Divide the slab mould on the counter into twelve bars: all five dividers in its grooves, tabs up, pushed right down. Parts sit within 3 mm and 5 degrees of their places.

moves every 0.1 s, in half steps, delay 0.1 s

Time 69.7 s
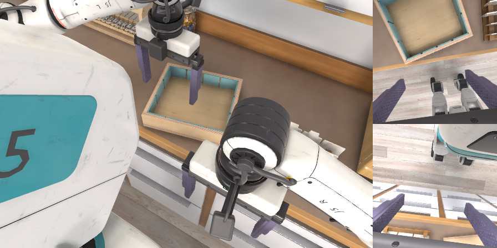C555 R520625286501600500415501552128e579593257 L494625363499600499585500448128e422579358

hold
B500500504
B501500514
B502500528
L498500501 B503500542
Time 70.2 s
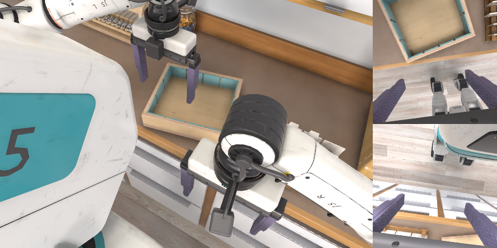C555 R519625288501600500413501550128e579593260 L491625364499600499587500450128e420579357

L497500503 B503500554
R498500501 B504500562
L497500500 B504500568
R498500501 B505501572
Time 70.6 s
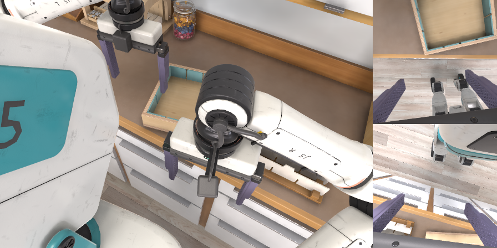C555 R512625300501600500406501534128e577593280 L471625370499600499594500466128e404579352

B505501573
B504500571
B504500566
B504500558
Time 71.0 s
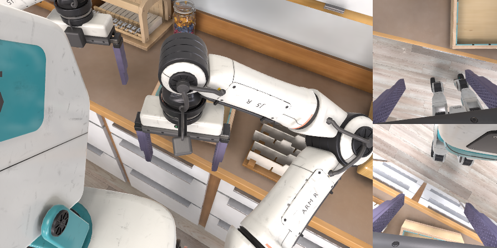C555 R500625314501600500401501513128e568593309 L445625373500600499599500487128e383579340

B503500547
B502500535
B501500521
L503500500 B500500508
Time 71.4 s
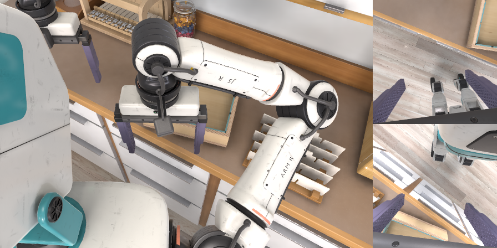C555 R492625320501600501400501500128e558593326 L429625372500600499600500500128e371579330

R504500499 L504500502
hold
R500500500
hold
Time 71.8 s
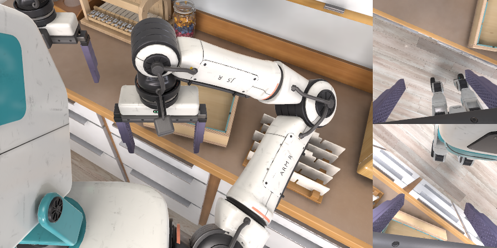C555 R492625320501600501400501499128e558593327 L429625372500600499600500501128e371579329

hold
hold
R503502500500502500495
R518506506498510501500e530502480
R536512512497520505489e554504458
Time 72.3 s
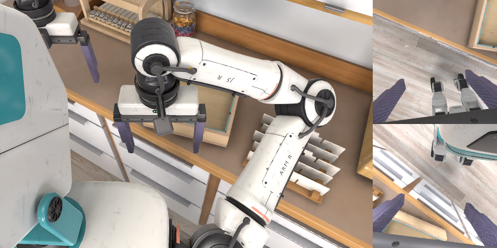C555 R492625321501600501400501500128e558593327 L429625372500600499600500501128e371579329

R551516520496528508500e571508441
R561520527496534508493e575512430
R563520529496536508500e568512425
R563522526496536508493e557522431
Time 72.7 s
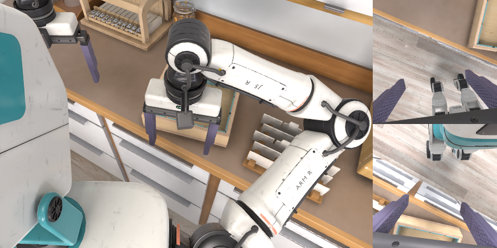C555 R502629325496600498402496520110e572595316 L429625372500600499600500501128e370579329

R564520527496536508500e548534442
R566522529494536508493e541534446
R566520529495536507500
R564518527495534507494
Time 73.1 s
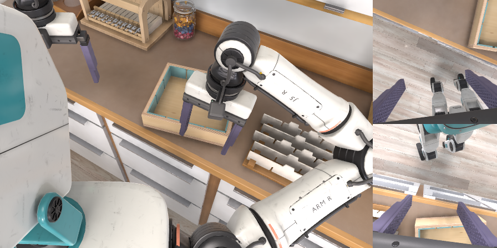C555 R516634331488599496412491546096e583601302 L429625372500600499600500501128e370579329

R563520526495534507500
R564520527495536507493
R563520529496536508500
R564520530496536508493
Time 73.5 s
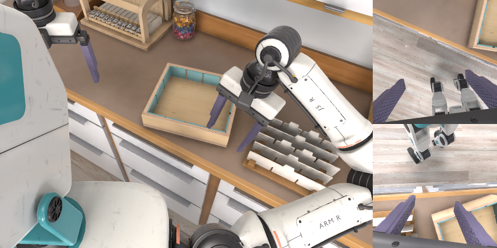C555 R530638337481598496428488568083e589608291 L429625372500600499600500501128e370579329

R562522531495536507500
R562522534495536507493
R564520533495536507500
R566520529497536505493
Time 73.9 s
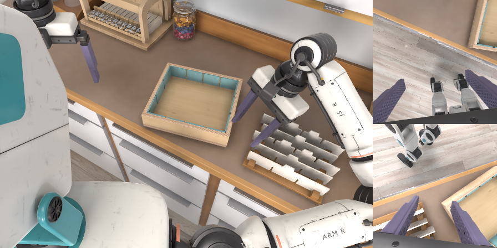C555 R543642344474596499450487586069e591612284 L429625372500600499600500501128e370579329

R564518527498536507500
R566518529496536508494
R566518529495536507500
R563520529495536507493
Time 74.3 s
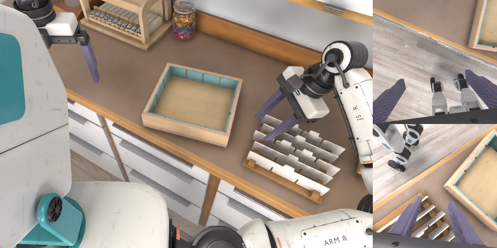C555 R558646350468595504476488596056e592614280 L429625372500600499600500501128e370579329

R564520527496536508500
R564520527496536508493
R566520529495536507500
R565520532495534507493
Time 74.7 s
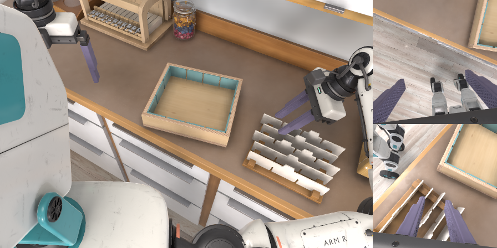C555 R572651356463593509504492600042e592615280 L429625372500600499600500501128e370579329

R565520532495534507500
R565520532497536505494
R564526530497536505500
R561534527495534507497
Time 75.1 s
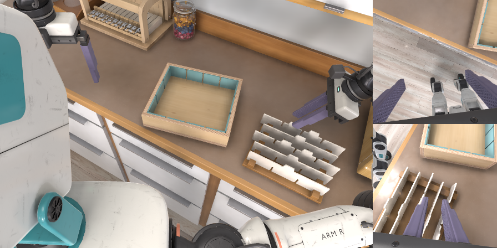C555 R586655363461591516531497595029e591615284 L429625372500600499600500501128e370579329

R548540523497528505500e495498512
R531544516500518503500
R515528508500508500500
R504510502
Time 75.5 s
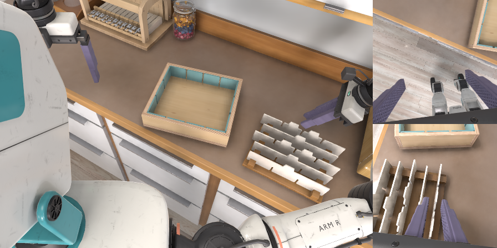C555 R597663368461589521549501587026e590615287 L429625372500600499600500501128e370579329

hold
hold
R500526500502500499500
R498554501503500500503
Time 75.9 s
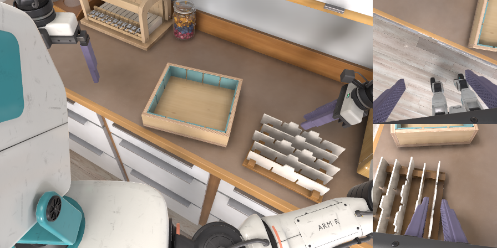C555 R597665369461590521550501587026e590616287 L429625372500600499600500501128e370579329

R497566500
R498564501500500500487
R500554500
R501540502
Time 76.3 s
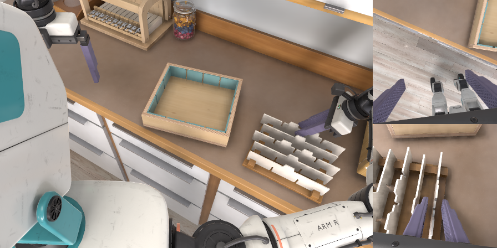C555 R597678369461589522550501587029e591618286 L429625372500600499600500501128e370579329

R501520502
R500506500
R500500500
R500500500500502500487
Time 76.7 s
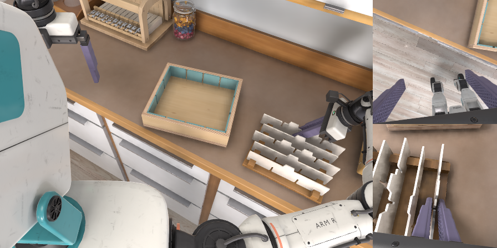C555 R597683369461589522550501587013e591619286 L429625372500600499600500501128e370579329

hold
R500496500
R502474499
R502448499
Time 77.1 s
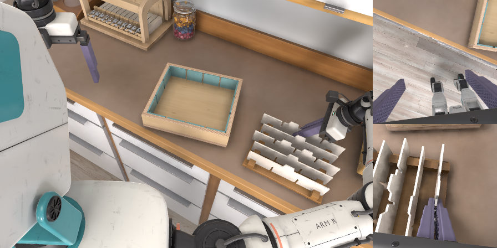C555 R597683369461589522551501586003e591619286 L429625372500600499600500501128e370579329

R500422500
R501408502
R500418500
R497440500
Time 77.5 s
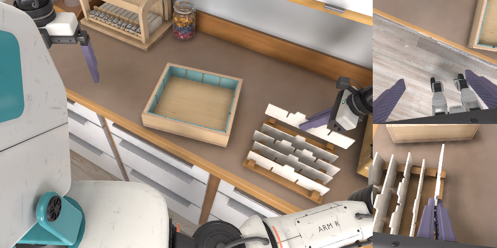C555 R597667369461589523551500586003e591617286 L429625372500600499600500501128e370579329

R497468500
hold
hold
hold
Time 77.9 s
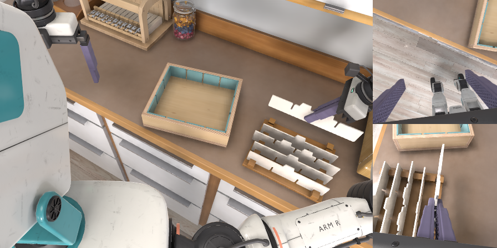C555 R597659369461589522551501586003e590615288 L429625372500600499600500501128e370579329

R472500516500496500500
R442502530500494500500
R418502539500494500500e496494514 Le502500499
R408502545501494502500
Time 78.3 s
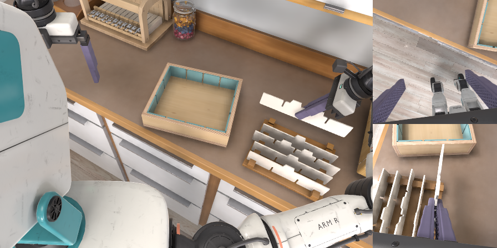C555 R589660373461590521548501588003e590615289 L429625372500600499600500501128e370579329

R403498549501492502500
R402498548500492500500
R403498549500492500500
R406498550501492502500
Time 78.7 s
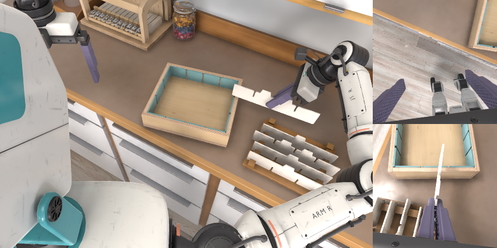C555 R567660384460590519543501590003e588614296 L429625372500600499600500501128e371579329

R406498550501492502500
R404500551500492500500e468490552
R404502551500492500500
R406502552500492500500
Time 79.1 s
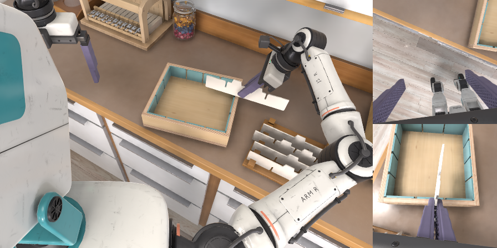C555 R546660395458590516537501593003e581613308 L429625372500600499600500501128e371579329

R404502551503492500500
R403498549503492500500
R405498548500494500500
R409502547500494500500
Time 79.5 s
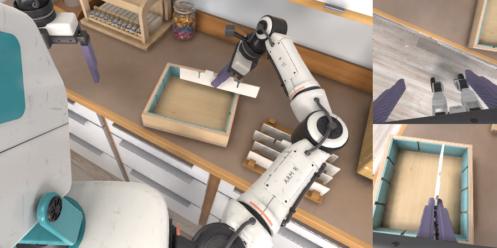C555 R525660406457589513531501595003e571612321 L429625372500600499600500501128e370579329

R429512536503494500500
R455520524503496500500
R481514511
hold
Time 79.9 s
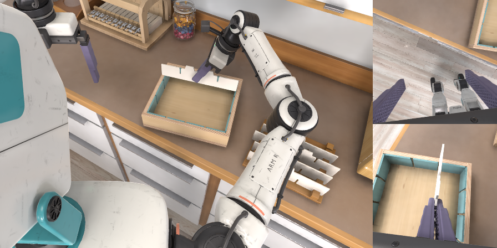C555 R512663413457589512528501596003e559613331 L429625372500600499600500501128e370579329

hold
hold
R506512498
R509524495497502500500
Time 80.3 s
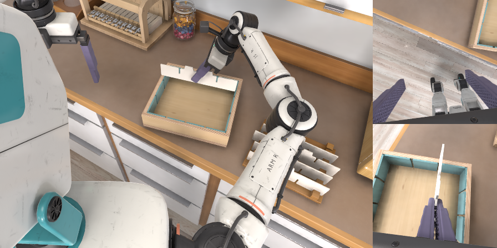C555 R511663413457589512528500596003e559613331 L429625372500600499600500501128e370579329

R507524496
R502520499
R500520500
R500522500
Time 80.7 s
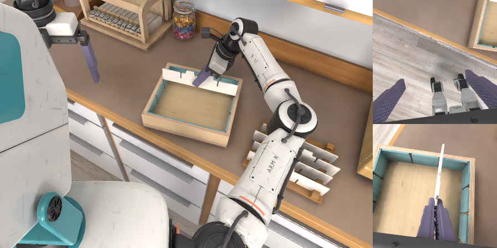C555 R513668412457590512529501596003e560615331 L429625372500600499600500501128e370579329

R502528499
R503536500
R503538500
R504540499
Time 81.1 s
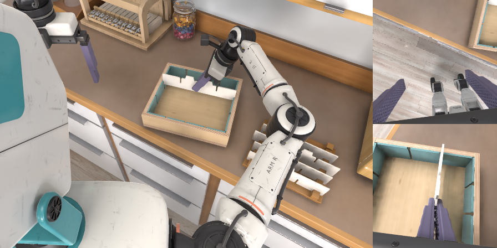C555 R512675412457589512529501596003e560618331 L429625372500600499600500501128e370579329

R504536499e503508497
R504530499
R504516499
hold
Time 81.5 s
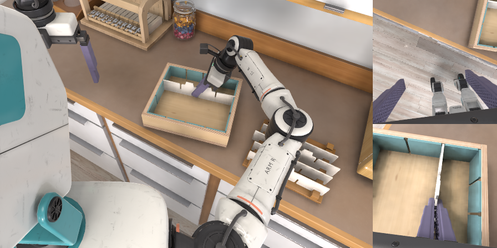C555 R512681412457589512529501596003e560620331 L429625372500600499600500501128e371579329

R504506499500500500500
hold
R504506499500500500522
hold
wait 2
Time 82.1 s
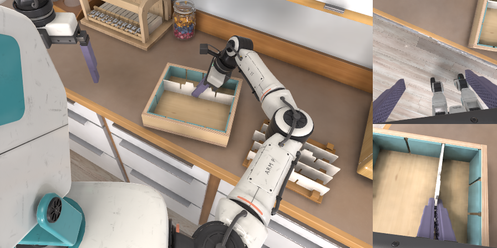C555 R512681412457589512529501596003e560620331 L429625372500600499600500501128e371579329

hold
hold
R498494501
R498470501
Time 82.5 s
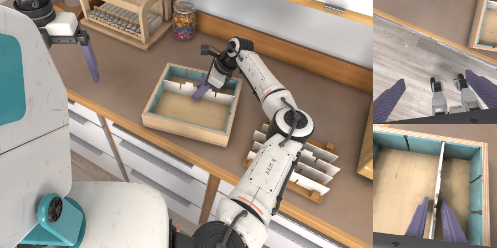C555 R513682412457589512529501596025e561621330 L429625372500600499600500501128e371579329

R498438501
R499412498
R506404492
R534426472500502500500
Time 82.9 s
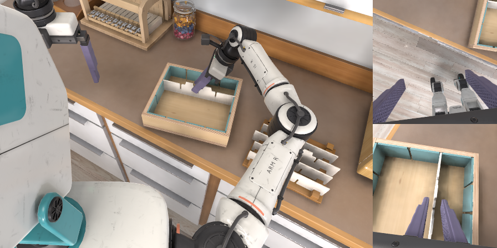C555 R513670412457589512529501596025e561616330 L429625372500600499600500501128e371579329

R561456452500506500500
R578482438498508501500
R582496432498506501500
R580502434498506501500
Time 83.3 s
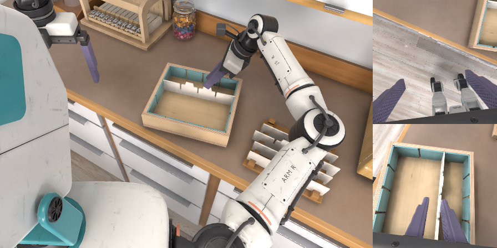C555 R524659403458589514533501595025e571612321 L429625372500600499600500501128e371579329

R581504435497506500500
R583504434497508500500
R583502431500508500500
R580502431500506500500
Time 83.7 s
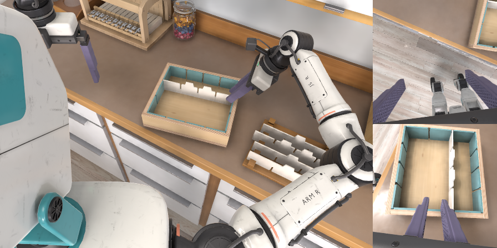C555 R542659388458589516538501593025e584614304 L429625372500600498600500501128e371579329

R579502432498506501500
R580502434498508501500
R583500434499506498500
R583500434499506498500
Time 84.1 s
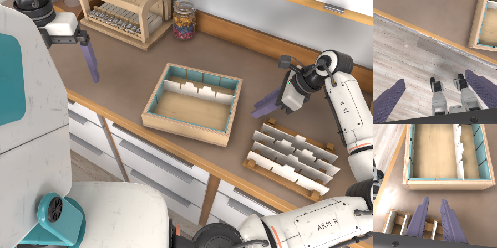C555 R560660373459589519543501590025e591616286 L429625372500600498600500501128e371579329

R582500432498508501500
R583504434498508501500
R578510438499506498500
R558522454499504498500
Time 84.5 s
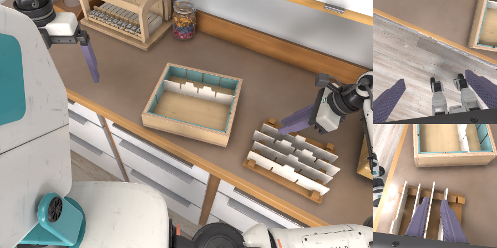C555 R578660358460589521548501588025e593617271 L429625372500600499600500501128e371579329

R537528472
R518520487500502500500
hold
hold
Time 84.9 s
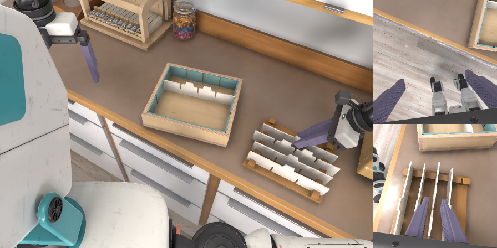C555 R588664351460589522550501586025e593618265 L429625372500600499600500501128e371579329

R500500500
R500506500
R496528501499500498500
R494550502499500498503
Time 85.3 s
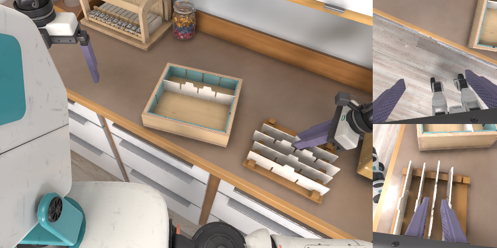C555 R588666351461589522550501586025e593618265 L429625372500600499600500501128e371579329

R496564501
R500566500500500500487
R502556499
R502542499
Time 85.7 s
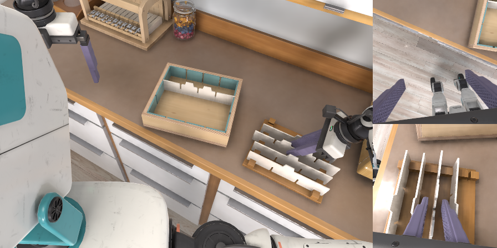C555 R587679351461590521550501586028e593618264 L429625372500600499600500501128e371579329

R500522500
R500506500
hold
R499500498500500500487
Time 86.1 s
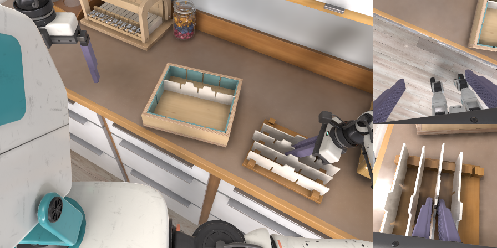C555 R587683351461590522550501586012e593618264 L429625372500600499600500501128e371579329

hold
R500496500
R500476500
R500450500e500506500 Le500498500
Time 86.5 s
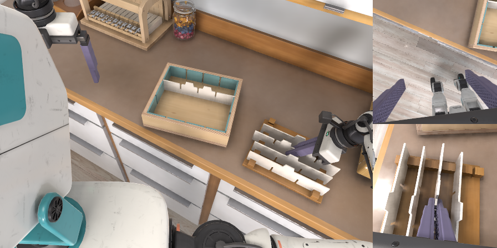C555 R587683351461590521550501586003e593618264 L429625372500600499600500501128e371579329

R500422500
R500408503
R498418501
R500438503
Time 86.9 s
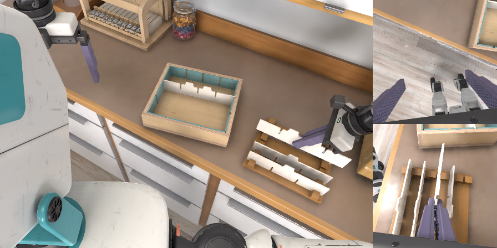C555 R587666351461590522550501586003e593618264 L429625372500600499600500501128e371579329

R500468503
R498490501
hold
hold
R475500513500498500500
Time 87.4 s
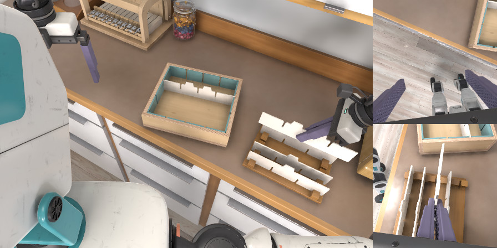C555 R587659352461590521550501586003e593618267 L429625372500600499600500501128e371579329

R448500528500496500500
R425500541500494500500
R412498547500492500500
R407500548500492500500
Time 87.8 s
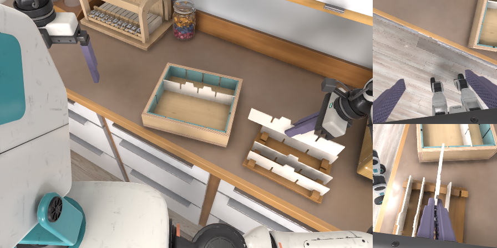C555 R577659357461590520548501588003e593617270 L429625372500600499600500501128e371579329

R407500548501492502500
R409500547501492502500
R408500545501492502500
R409498547501492502500e483488561
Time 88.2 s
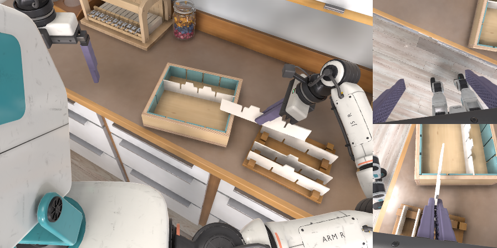C555 R556659368460590518542501591003e592616282 L429625372500600499600500501128e371579329

R411498546500492500500e480484563
R412498547500492500500
R407500548501492502500
R409500550501494502500
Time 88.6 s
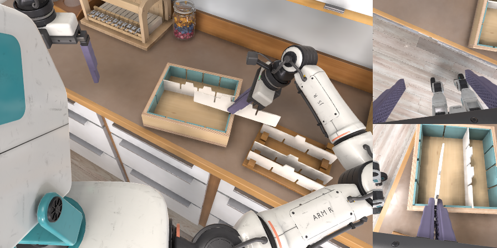C555 R536659378459590515536502593003e587614297 L429625372500600499600500501128e371579329

R412502550501494502500
R415504548501492502500
R418508545503492500500
R436516532
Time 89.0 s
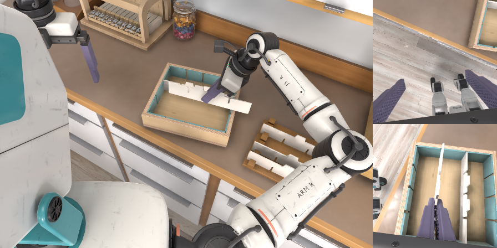C555 R517660389457589512531502595003e578613313 L429625372500600499600500501128e371579329

R460522518500498500500
R484516508
hold
hold
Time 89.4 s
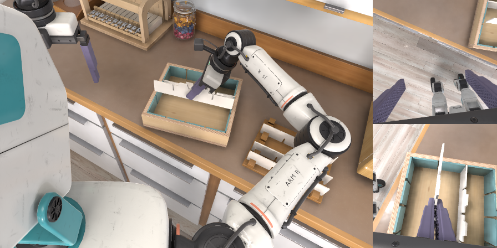C555 R507664394457589511528502596003e572614320 L429625372500600499600500501128e371579329

hold
R500508497502500499500
R501516494e506496492
R501520494e506498492
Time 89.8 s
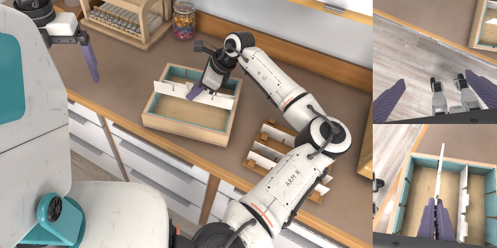C555 R507665393457590512529501596003e573614320 L429625372500600499600500501128e371579329

R500518500e502506499
R500522500500498500500
R500522500
R500526497
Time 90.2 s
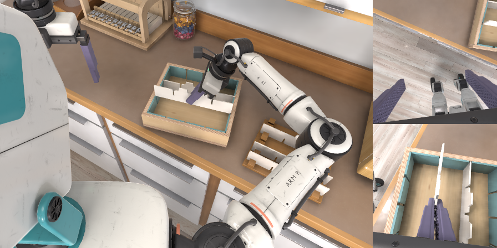C555 R507669393457590512528501596003e573615319 L429625372500600499600500501128e371579329

R500534497
R500538497
R500540497
R500536497
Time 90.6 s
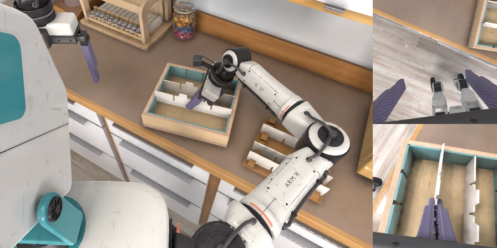C555 R507677393457589513528500596003e574617319 L429625372500600499600500501128e371579329

R500530497
R500516497
R500506497
hold
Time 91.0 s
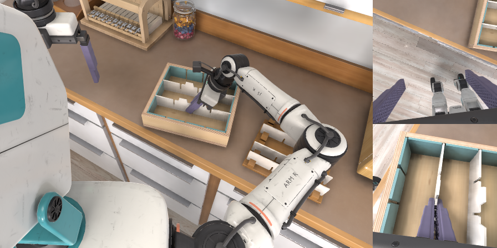C555 R507681393457590513528500596003e574620319 L429625372500600499600500501128e371579329

hold
R500504497500500500522
hold
hold
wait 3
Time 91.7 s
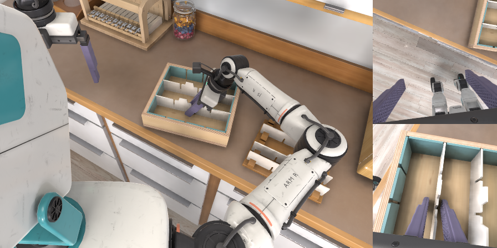C555 R507682393457590512528500596025e574620319 L429625372500600499600500501128e371579329

R500484500
R501456502
R503428500
R503410500
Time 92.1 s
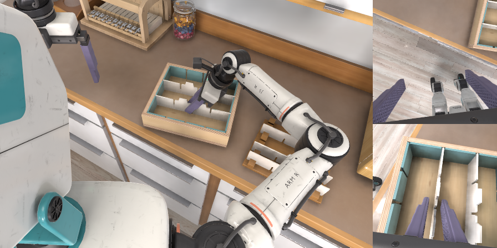C555 R507676393457590513528500596025e574618318 L429625372500600499600500501128e371579329

R518416493500502500500
R550440482500504500500
R578468472498506501500e536486452
R590488467498506501500
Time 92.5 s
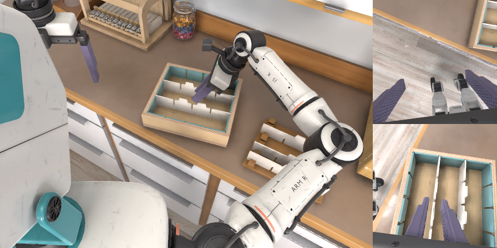C555 R515660390458589514531500595025e576613315 L429625372500600499600500501128e371579329

R593498465500506500500
R593502462499508498500
R593502462499508498500
R594502463500506500500
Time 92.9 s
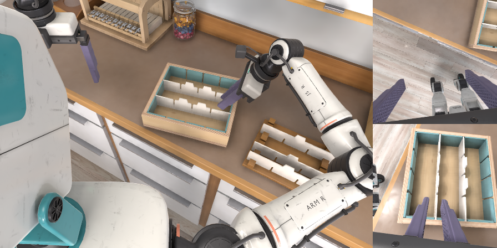C555 R535659382458589516536500593025e585613302 L429625372500600499600500501128e371579329

R597502464500506500500
R596502462497508500500
R596502462497508500500
R596500462500508500500
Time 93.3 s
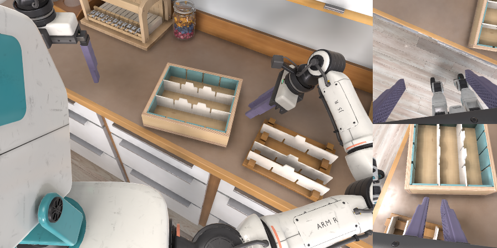C555 R556659374459589518541500591025e590615289 L429625372500600499600500501128e371579329

R595500460500508500500
R593500462499506498500
R593500465499506498500
R593506465499508498500
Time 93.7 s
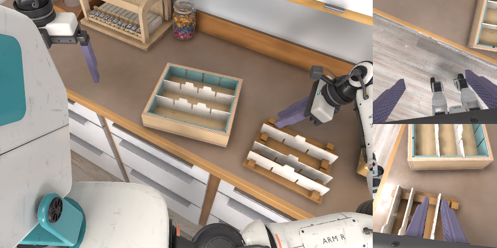C555 R577659365460589520546500589025e592617280 L429625372500600499600500501128e371579329

R578516469499508498500
R553526479
R531524490
hold
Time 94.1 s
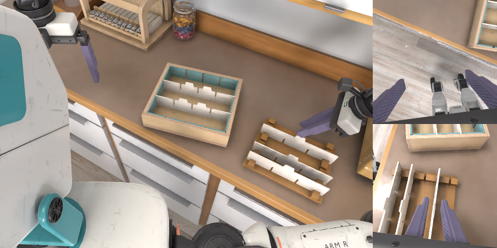C555 R592663360461589522550501587025e593617276 L429625372500600499600500501128e371579329

R502504499
hold
R500500500500502500500
hold
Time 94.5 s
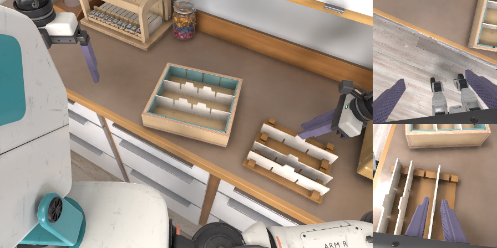C555 R593664359461590522550501587025e593617275 L429625372500600499600500501128e371579329

hold
R495526504
R492554506500500500503
R495568504
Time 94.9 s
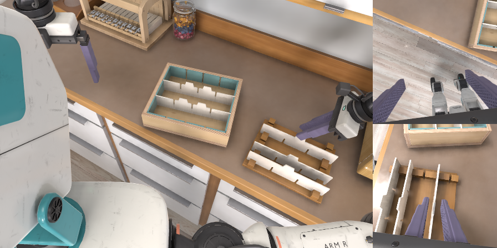C555 R592668360461590522550501586025e593618275 L429625372500600499600500501128e371579329

R498566501500500500487
R500556500
R500542500
R500522500
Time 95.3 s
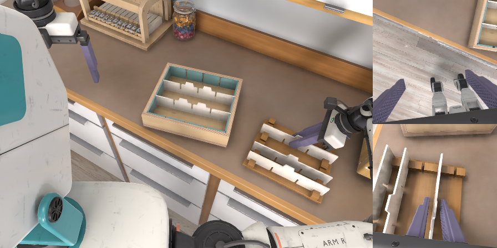C555 R592681360461590521550501587013e593619275 L429625372500600499600500501128e371579329

hold
hold
R502500499502500499487
hold
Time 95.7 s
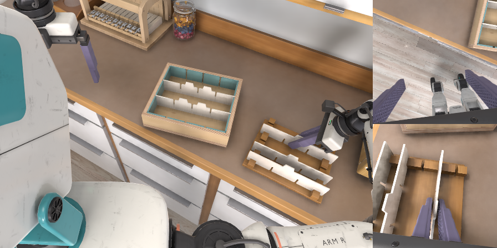C555 R591683360461590522550501587004e593619275 L429625372500600499600500501128e371579329

R500496500
R500476500
R500452500
R499424498
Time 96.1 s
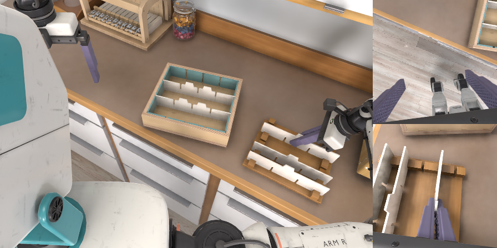C555 R592680360461590522550500587003e593619274 L429625372500600499600500501128e371579329

R497408500
R496418501498500501500
R497440503
R498468501
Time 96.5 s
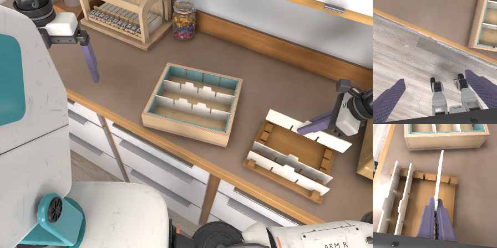C555 R591662360461589522550500586003e593617275 L429625372500600499600500501128e371579329

hold
R500498500
hold
R497500503500502500500
R476502512500510500500
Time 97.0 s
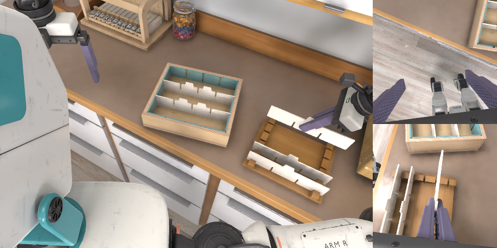C555 R591659360461589522550501586003e593617276 L429625372500600499600500501128e371579329

R454502526500520500500
R433498538500528500500
R419496544501532502500
R413498546501534502500
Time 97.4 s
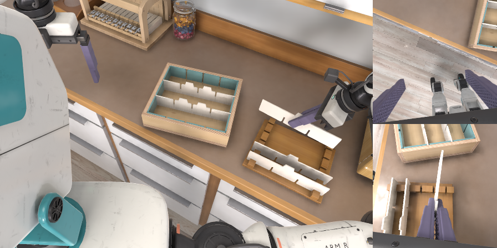C555 R582660366465590527562501579003e593617275 L429625372500600499600500501128e371579329

R413498546501534502500
R415500548501534502500
R416500546500534500500
R415500545500534500500
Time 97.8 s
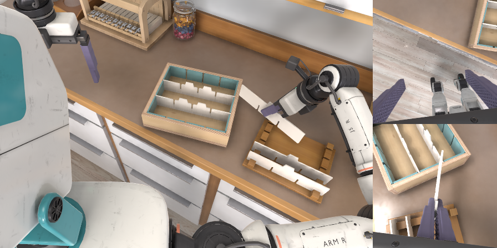C555 R563659376473589535580500560003e592617279 L429625372500600499600500501128e371579329

R414500543501536502500
R415502542501536502500e480494563
R419502544501536502500e473490574
R419500546501536502500e467490579
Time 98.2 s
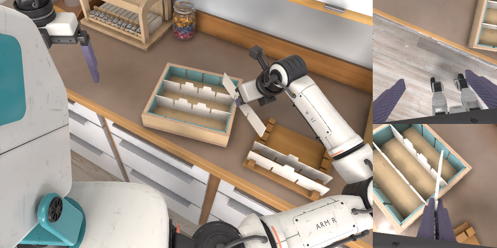C555 R544660386483590541593500537003e589617292 L429625372500600499600500501128e371579329

R419500546500534500500
R417496548500534500500
R416496546501536502500
R415498542501536502500
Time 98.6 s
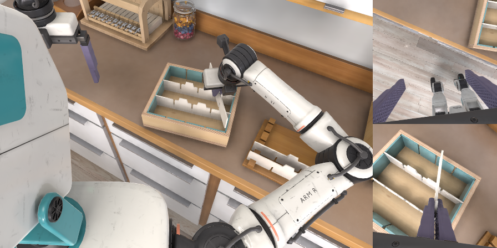C555 R526660396494590544599501512003e580615311 L429625372500600499600500501128e371579329

R415500539500534500500
R417502541500534500500
R423506538503532500500
R439514530503524500500
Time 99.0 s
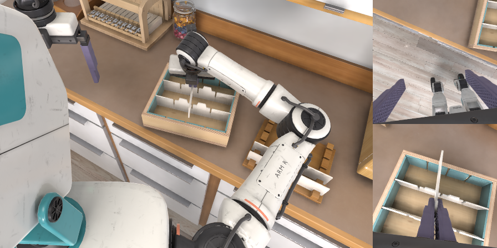C555 R508660406506590544599501485003e562613329 L429625372500600499600500501128e371579329

R460520520500516500500
R482516510500508500500
R496506501
hold
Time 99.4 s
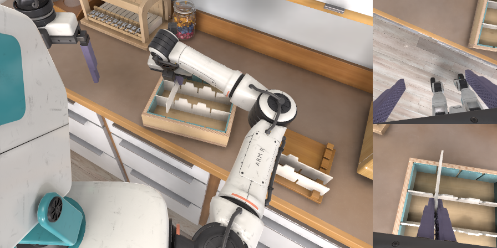C555 R499663411513589543596500471003e550613337 L429625372500600499600500501128e371579329

hold
R496510501
R493520501e500504500
R496522501e502502499
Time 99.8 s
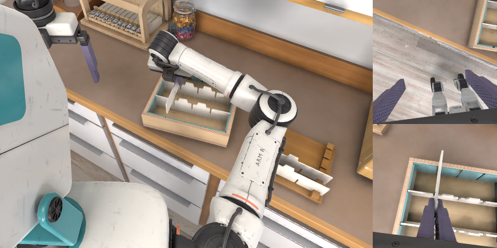C555 R498664411512589543596501472003e550614337 L429625372500600499600500501128e371579329

R498520501501500502500
R500520500
R500520500
R501526502
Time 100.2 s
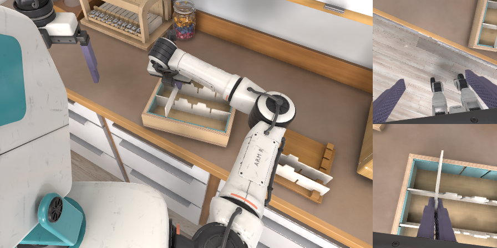C555 R498669411512589543596501471003e550615337 L429625372500600499600500501128e371579329

R501534502
R500538500
R499538498
R499536498
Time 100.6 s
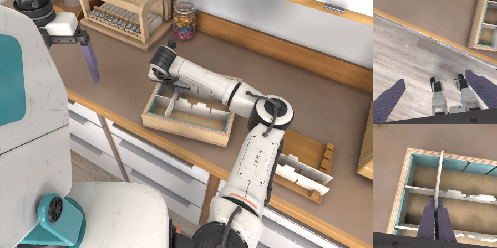C555 R498676411512589543596501471003e550618337 L429625372500600499600500501128e371579329

R499528498
R499516498
hold
hold
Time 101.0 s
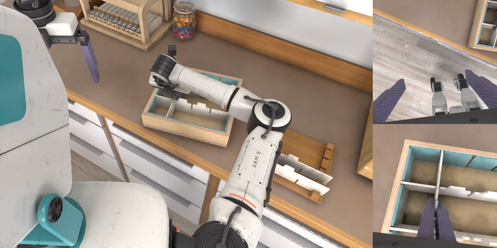C555 R498681411512589543596501471003e550621337 L429625372500600499600500501128e371579329

hold
R500506500500500500522
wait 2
R500502500500500500500
hold
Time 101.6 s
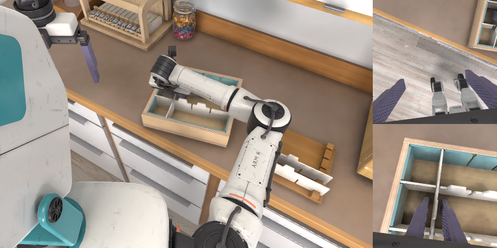C555 R498682411512589543596501471025e550621337 L429625372500600499600500501128e371579329

R500498500
R501482502
R501452502
R502422499
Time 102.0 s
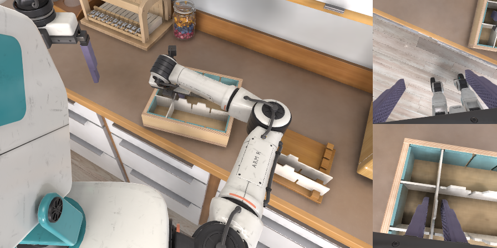C555 R498681411512589543596501471025e550621337 L429625372500600499600500501128e371579329

R503404497500498500500
R521412485500490500500
R552444462499478498500
R572476446500468500500
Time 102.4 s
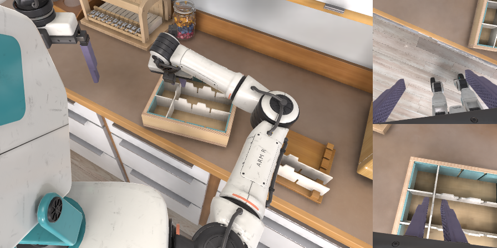C555 R499662409510589544597501475025e553613335 L429625372500600499600500501128e371579329

R577494439498464501500
R578502435497462500500
R580502434499462498500
R582502432500462500500
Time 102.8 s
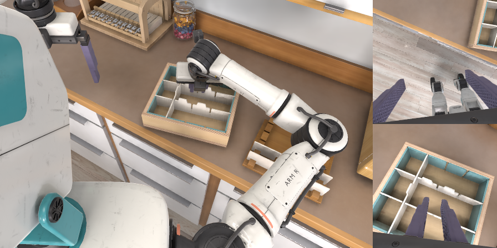C555 R516659396499589545600501500025e574614318 L429625372500600499600500501128e371579329

R581502435498462501500
R583502437497464500500
R583504437497464500500
R584504438498462501500
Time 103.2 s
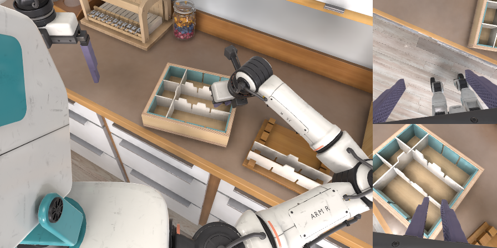C555 R534659382486589543596501529025e588617294 L429625372500600499600500501128e371579329

R587502438500462500500
R585504437499462498500
R583504434499462498500
R582504432499462498500
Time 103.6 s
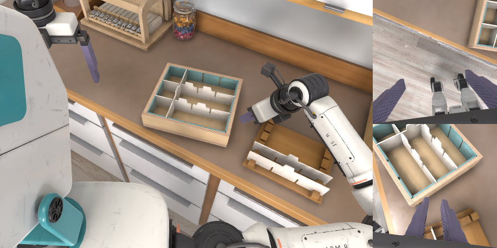C555 R552660367475589537584501554025e593617272 L429625372500600499600500501128e371579329

R580502434499462498500
R580502436499462498500e499506464
R582504439500464500500e498508473
R572514446500468500500e499504480
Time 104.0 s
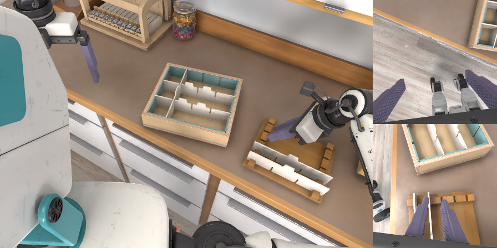C555 R570660353466589529565501576025e593617259 L429625372500600499600500501128e371580329

R549526459499476498500e500500487
R526526475499486498500e501500494
R511514491e500500500
R504504499499500498500e501502502
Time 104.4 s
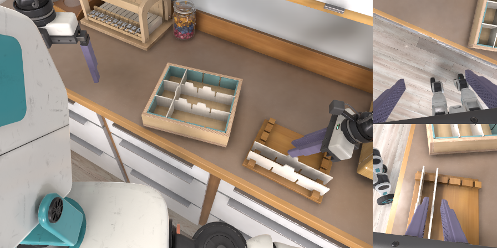C555 R581664343460589522551501586025e592618256 L429625372500600499600500501128e371579329

hold
hold
R499526498
R497552497499500498503
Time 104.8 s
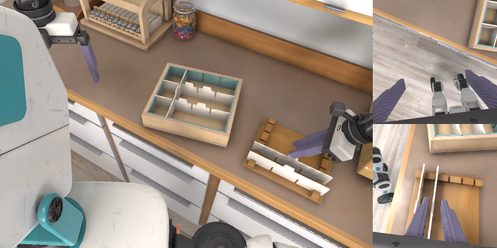C555 R582665343461589522551501586025e592618256 L429625372500600499600500501128e371579329

R497564500500500500503
R498566501500500500488
R500556500
R499540498
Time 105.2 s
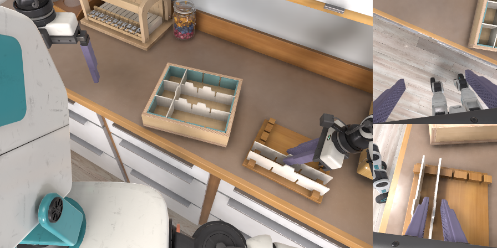C555 R581677343461590521550502586029e592618255 L429625372500600499600500501128e371579329

R499522498
hold
hold
R500498500502500499486
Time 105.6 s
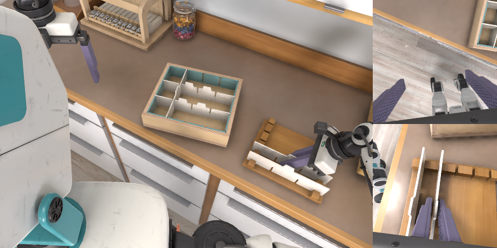C555 R581683343461590521550501586013e592618255 L429625372500600499600500501128e371579329

hold
R500496500500500500500
R500476500
R500450500
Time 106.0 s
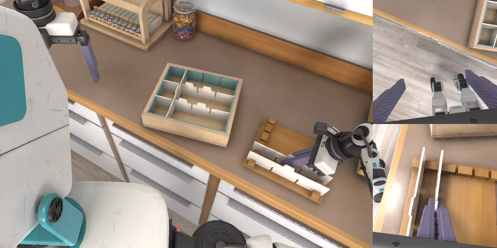C555 R581683343461590522550501586003e592618254 L429625372500600499600500501128e371579329

R502422499
R502406499
R500416500
R500440500e504504515
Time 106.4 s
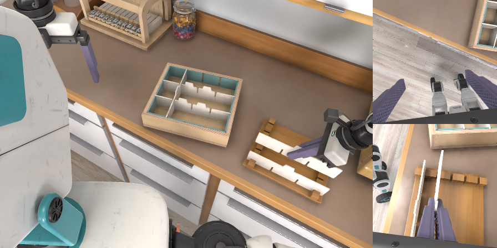C555 R582667343462590522551501586003e592617255 L429625372500600499600500501128e371579329

R500468500e503506510
hold
hold
hold
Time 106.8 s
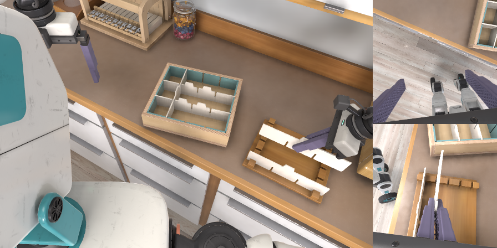C555 R582659343461590521550501586003e592618257 L429625372500600499600500501128e371579329

R481500521500512500500
R461500540500524500500
R443500553500530500500
R433500561500534500500
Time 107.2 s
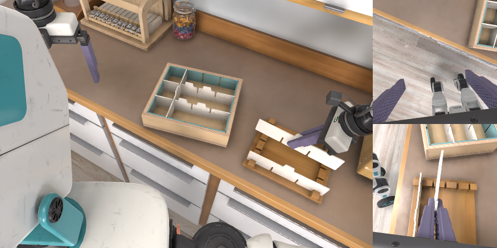C555 R577659347464590525558501582003e592618258 L429625372500600499600500501128e371579329

R432500565503538500500
R432500565503538500500
R432500562501538502500
R432500562501538502500
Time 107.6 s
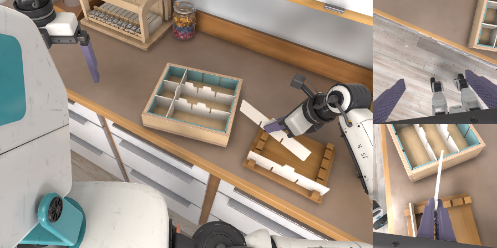C555 R563659361472590534578501563003e593617265 L429625372500600499600500501128e371579329

R432500562501538502500
R431500560500540500500
R431500560500540500500
R433498561503538500500e477492592 Le500500500
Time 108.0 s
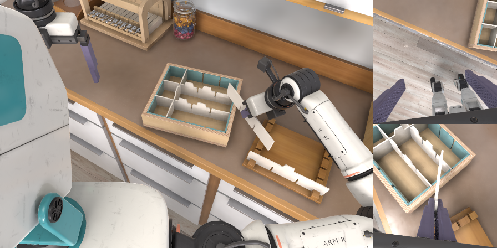C555 R548659375483590540593501538003e592617281 L429625372500600499600500501128e371579329

R433498561503538500500e467488595
R435498562501538502500e458490597
R436500561500538500500
R435500559502538499500
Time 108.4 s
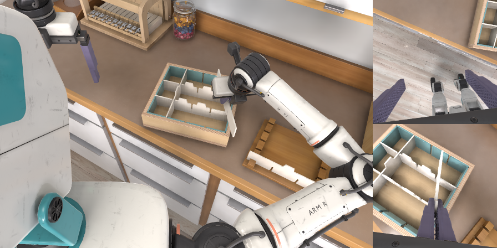C555 R533659388495590544600501510003e585616302 L429625372500600499600500501128e371579329

R432502559502538499500
R432506556501538502500
R447516546501530502500
R466524534502520499500
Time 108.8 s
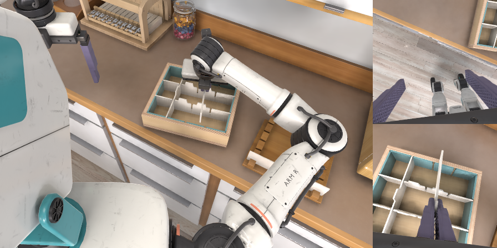C555 R518660402508590543598501481003e569614323 L429625372500600499600500501128e371579329

R483516517503510500500
R495506504501504502500
hold
hold
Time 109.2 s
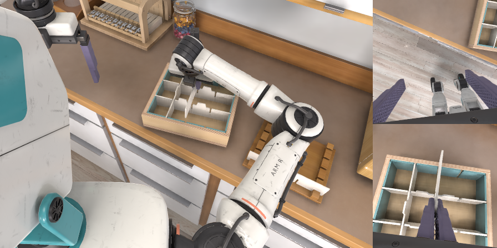C555 R514663406512589543596501471003e562615329 L429625372500600499600500501128e371580329

R499508498
R497516497497498500500
R499520498
R500520500
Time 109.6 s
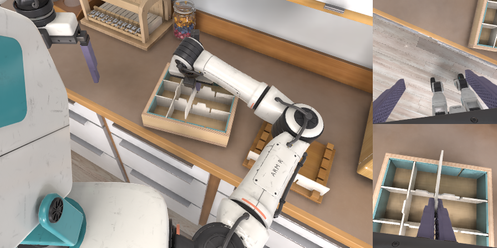C555 R513665406512590542596501471003e562616329 L429625372500600499600500501128e371580329

R500522500
R502522499
R502526499
R502530499
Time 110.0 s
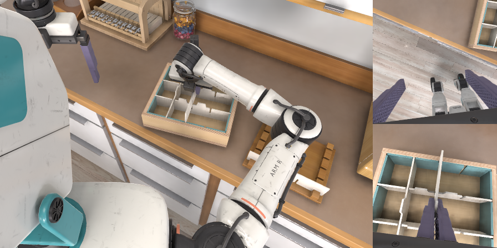C555 R513670406512590542596500472003e563618329 L429625372500600499600500501128e371580329

R502536499
R502538499
R502536499
R502530499
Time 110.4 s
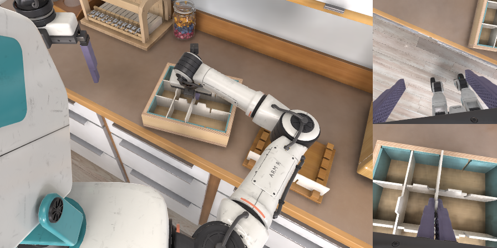C555 R514677406512590542596501471003e563621329 L429625372500600499600500501128e371580329

R502518499
hold
hold
hold
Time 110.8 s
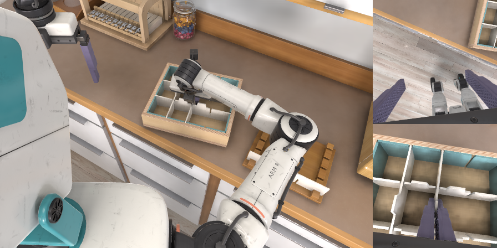C555 R514681406512590543596501472003e563623328 L429625372500600499600500501128e371580329

R502504499500500500522
hold
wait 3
R501498502500500500500
R500482500
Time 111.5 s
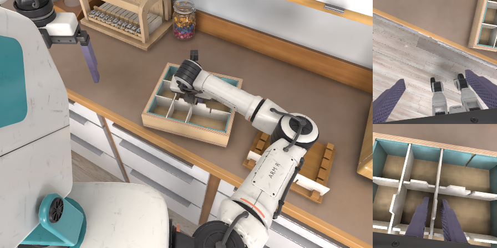C555 R514682406512590543596501471025e563623328 L429625372500600499600500501128e371580329

R500452500
R502424499e500462500 Le498500501
R503406497500498500500e502456499
R516416482500490500500e522466482
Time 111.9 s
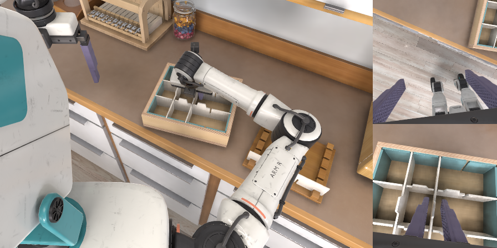C555 R514672406512590543596501472025e563619328 L429625372500600499600500501128e371580329

R539446460500476500500e553482451 Le502500499
R556476443500468500500
R561492436498464501500
R558496436498462501500
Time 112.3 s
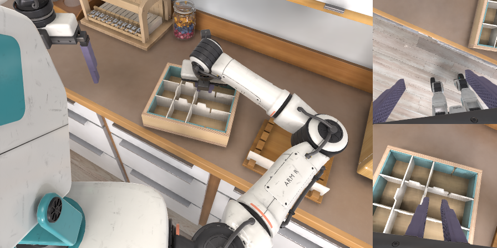C555 R521660398506589544599501486025e574614319 L429625372500600498600500501128e371580329

R559502433500462500500
R560502432500464500500
R559502430497464500500
R560500432497462500500
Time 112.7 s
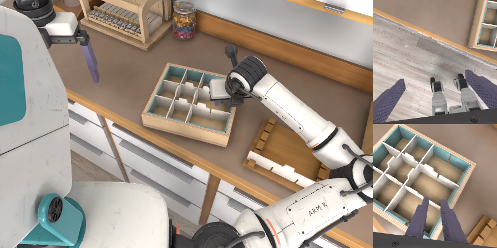C555 R534659383493589544599501515025e587616296 L429625372500600499600500501128e371579329

R560500435500462500500
R560500435500464500500
R559504433499464498500
R560504432497462500500
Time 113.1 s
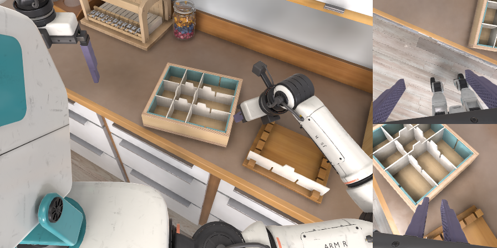C555 R548659368481589541591501542025e593617274 L429625372500600498600500501128e371579329

R560500432498462501500
R562498433500462500500
R560502432499462498500e493508448
R560504432499462498500e494510458
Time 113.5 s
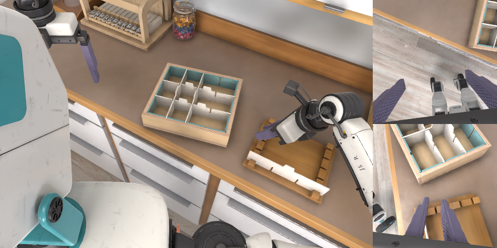C555 R561659353470589534576501565025e592617257 L429625372500600499600500501128e371579329

R563508432500462500500e495506463
R555514441500468500500e494500471
R541526456499476498500e496500480
R524526472499486498500e500502490
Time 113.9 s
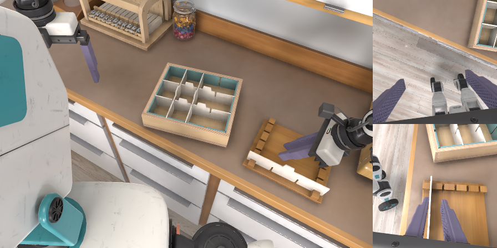C555 R574661338462589525556500583025e591619248 L429625372500600499600500501128e371579329

hold
hold
R500500500499500498500
hold
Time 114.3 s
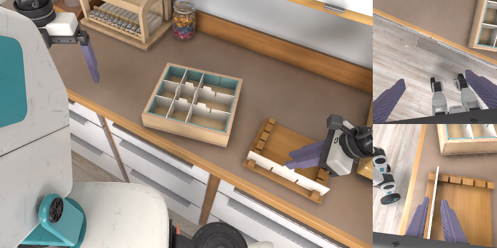C555 R577664334461589522550501586025e590619246 L429625372500600499600500501128e371579329

R500516500
R497542500
R497562500500500500503
R499570498
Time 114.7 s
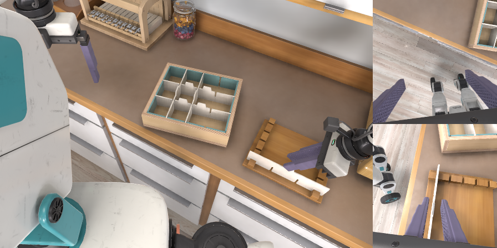C555 R577668334461589522550501587025e590619246 L429625372500600499600500501128e371579329

R499562498499500498488
R499548498
R500530497500500500500
R502512499
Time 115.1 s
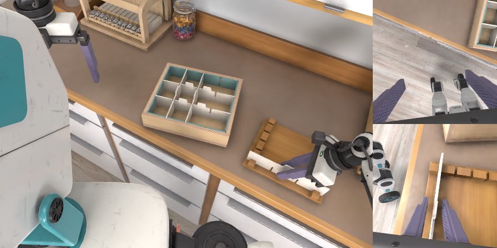C555 R576682334461590521550501587028e590618246 L429625372500600499600500501128e371579329

hold
hold
R500500500500500500486
hold
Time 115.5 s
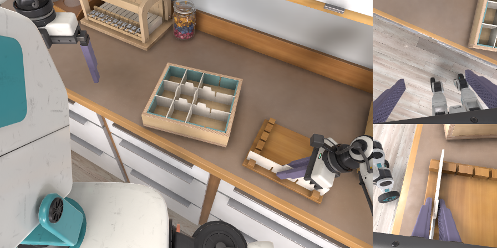C555 R576683334461590521550501587013e590618245 L429625372500600499600500501128e371579329

hold
hold
R500488500e502506499
R500464500e497508500
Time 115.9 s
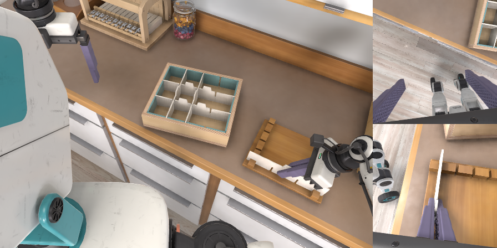C555 R577683334461590521550501587003e590618245 L429625372500600499600500501128e371579329

R501436502
R500412503
R498410501
R497426500
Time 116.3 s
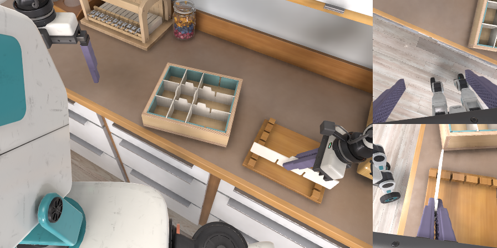C555 R577668334461590522550501587003e590619246 L429625372500600499600500501128e371579329

R499452498
R500480500
hold
hold
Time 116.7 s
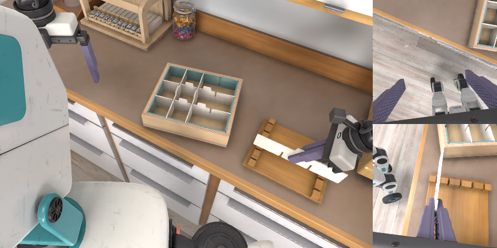C555 R576659334461590521550501587003e590618247 L429625372500600499600500501128e371579329

hold
R487500519500512500500
R472500541500524500500
R461500556500530500500
R456500563502534499500
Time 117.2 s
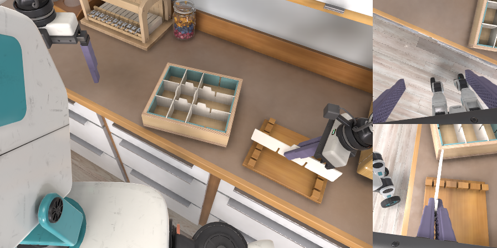C555 R574659339463590524557501582003e591618249 L429625372500600499600500501128e371579329

R454498567502538499500
R451496567501538502500
R453498565501538502500
R454500564503538500500
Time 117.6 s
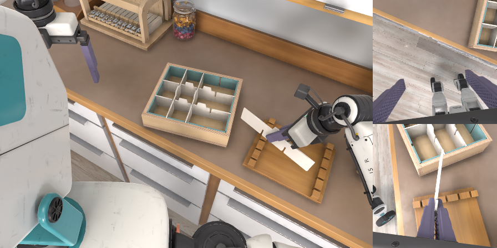C555 R563659353471590533577501563003e592617257 L429625372500600499600500501128e371579329

R452502564503538500500
R452500564501538502500
R454500564500538500500
R456502563500538500500
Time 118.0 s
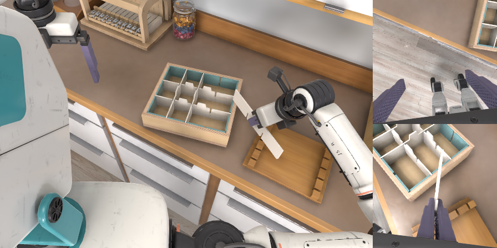C555 R553659367482590541592501539003e593617271 L429625372500600499600500501128e371579329

R454502564501540502500e483496589 Le501500502
R454500564503540500500
R454500564502538499500
R456504563500538500500
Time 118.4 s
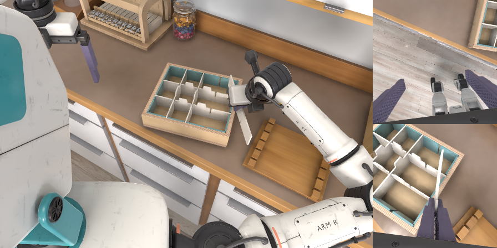C555 R543660382495589544599501510003e589617291 L429625372500600499600500501128e371579329

R456502563500538500500
R456502560502536499500
R462512548503530500500
R471522534503522500500
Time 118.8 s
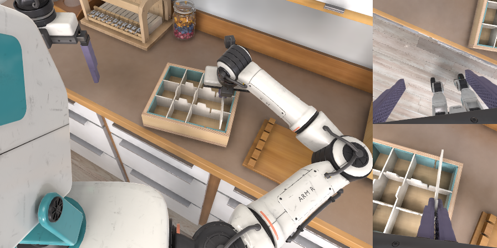C555 R533660396508590543598500482003e579616312 L429625372500600499600500501128e371579329

R487516519500512500500
hold
R500500500
hold
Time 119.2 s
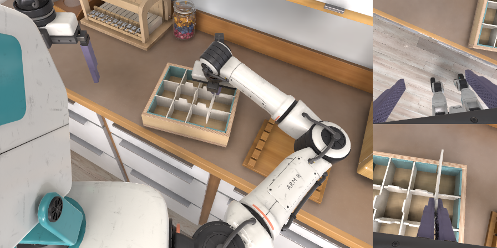C555 R530663400512590543596500471003e574617319 L429625372500600499600500501128e371579329

hold
R498508501
R497516503501500502500
R497520503
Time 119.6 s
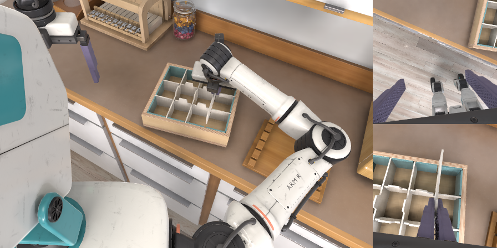C555 R530664401512590543596501472003e574618319 L429625372500600499600500501128e371579329

R498518501
R500518500e502502499
R500522500e503500497
R500528500
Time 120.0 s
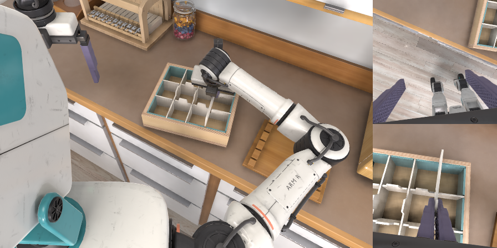C555 R529668401512589543596501471003e574619318 L429625372500600499600500501128e371579329

R499532498
R499536498
R500536500
R501534502
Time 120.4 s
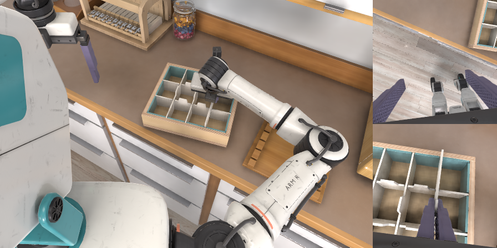C555 R529675401512589543596501471003e574621318 L429625372500600499600500501128e371579329

R501528502
R500516500
hold
hold
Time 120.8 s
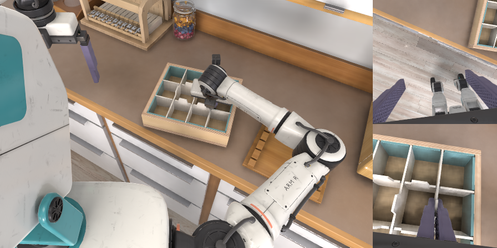C555 R529681401512590543596501471003e574623318 L429625372500600499600500501128e371579329

hold
R500500500500500500522
hold
hold
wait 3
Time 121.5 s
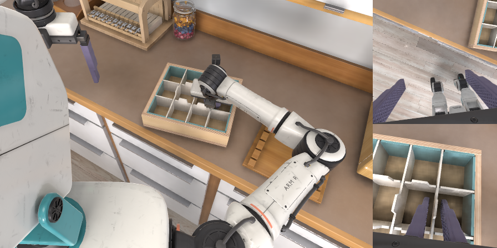C555 R529681401512590543596501472025e574623318 L429625372500600499600500501128e371579329

R500488500
R502466499
R502438499
R502416499
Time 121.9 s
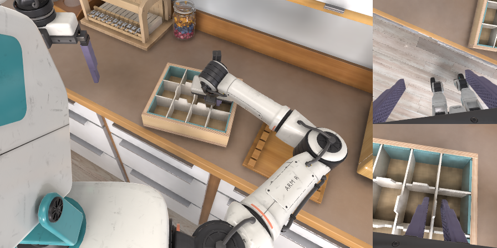C555 R529676401512590543596501471025e574622318 L429625372500600499600500501128e371579329

R492410494
R476416486
R460428476
R446440467e478468521
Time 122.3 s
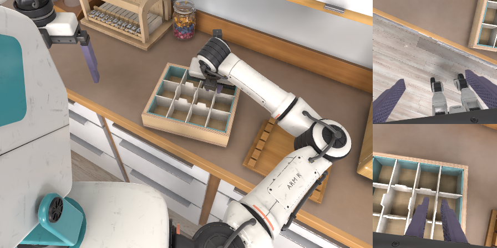C555 R526657399511589543596502472025e573616319 L429625372500600499600500501128e371579329

R438450460e477464519
R434452458e472472523
R441460463e468476524
R454470473
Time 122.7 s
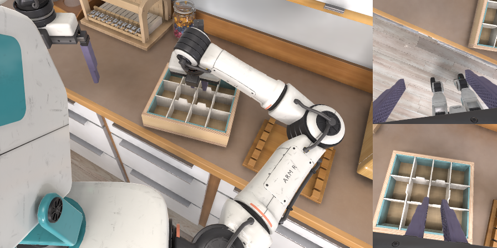C555 R512646390511589543596502472025e568609324 L429625372500600499600500501128e371579329

R473484483
R489494493
hold
hold
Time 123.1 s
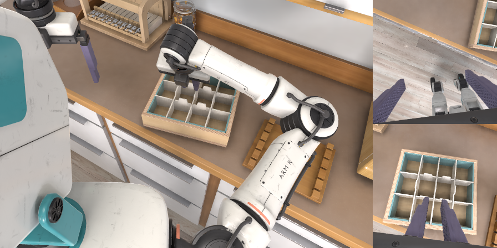C555 R508643387512589543596501471025e564606326 L429625372500600499600500501128e371579329

hold
hold
hold
hold
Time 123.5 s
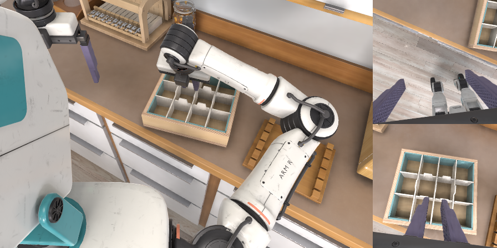C555 R508643387512590543596501472025e564606326 L429625372500600499600500501128e371579329

hold
hold
hold
hold
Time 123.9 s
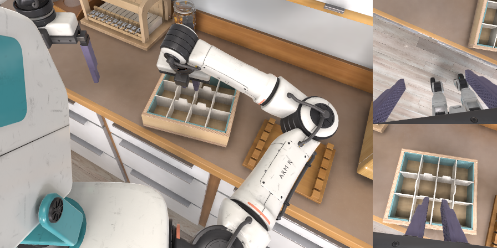C555 R508643387511590543596501472025e564606326 L429625372500600499600500501128e371580329

done
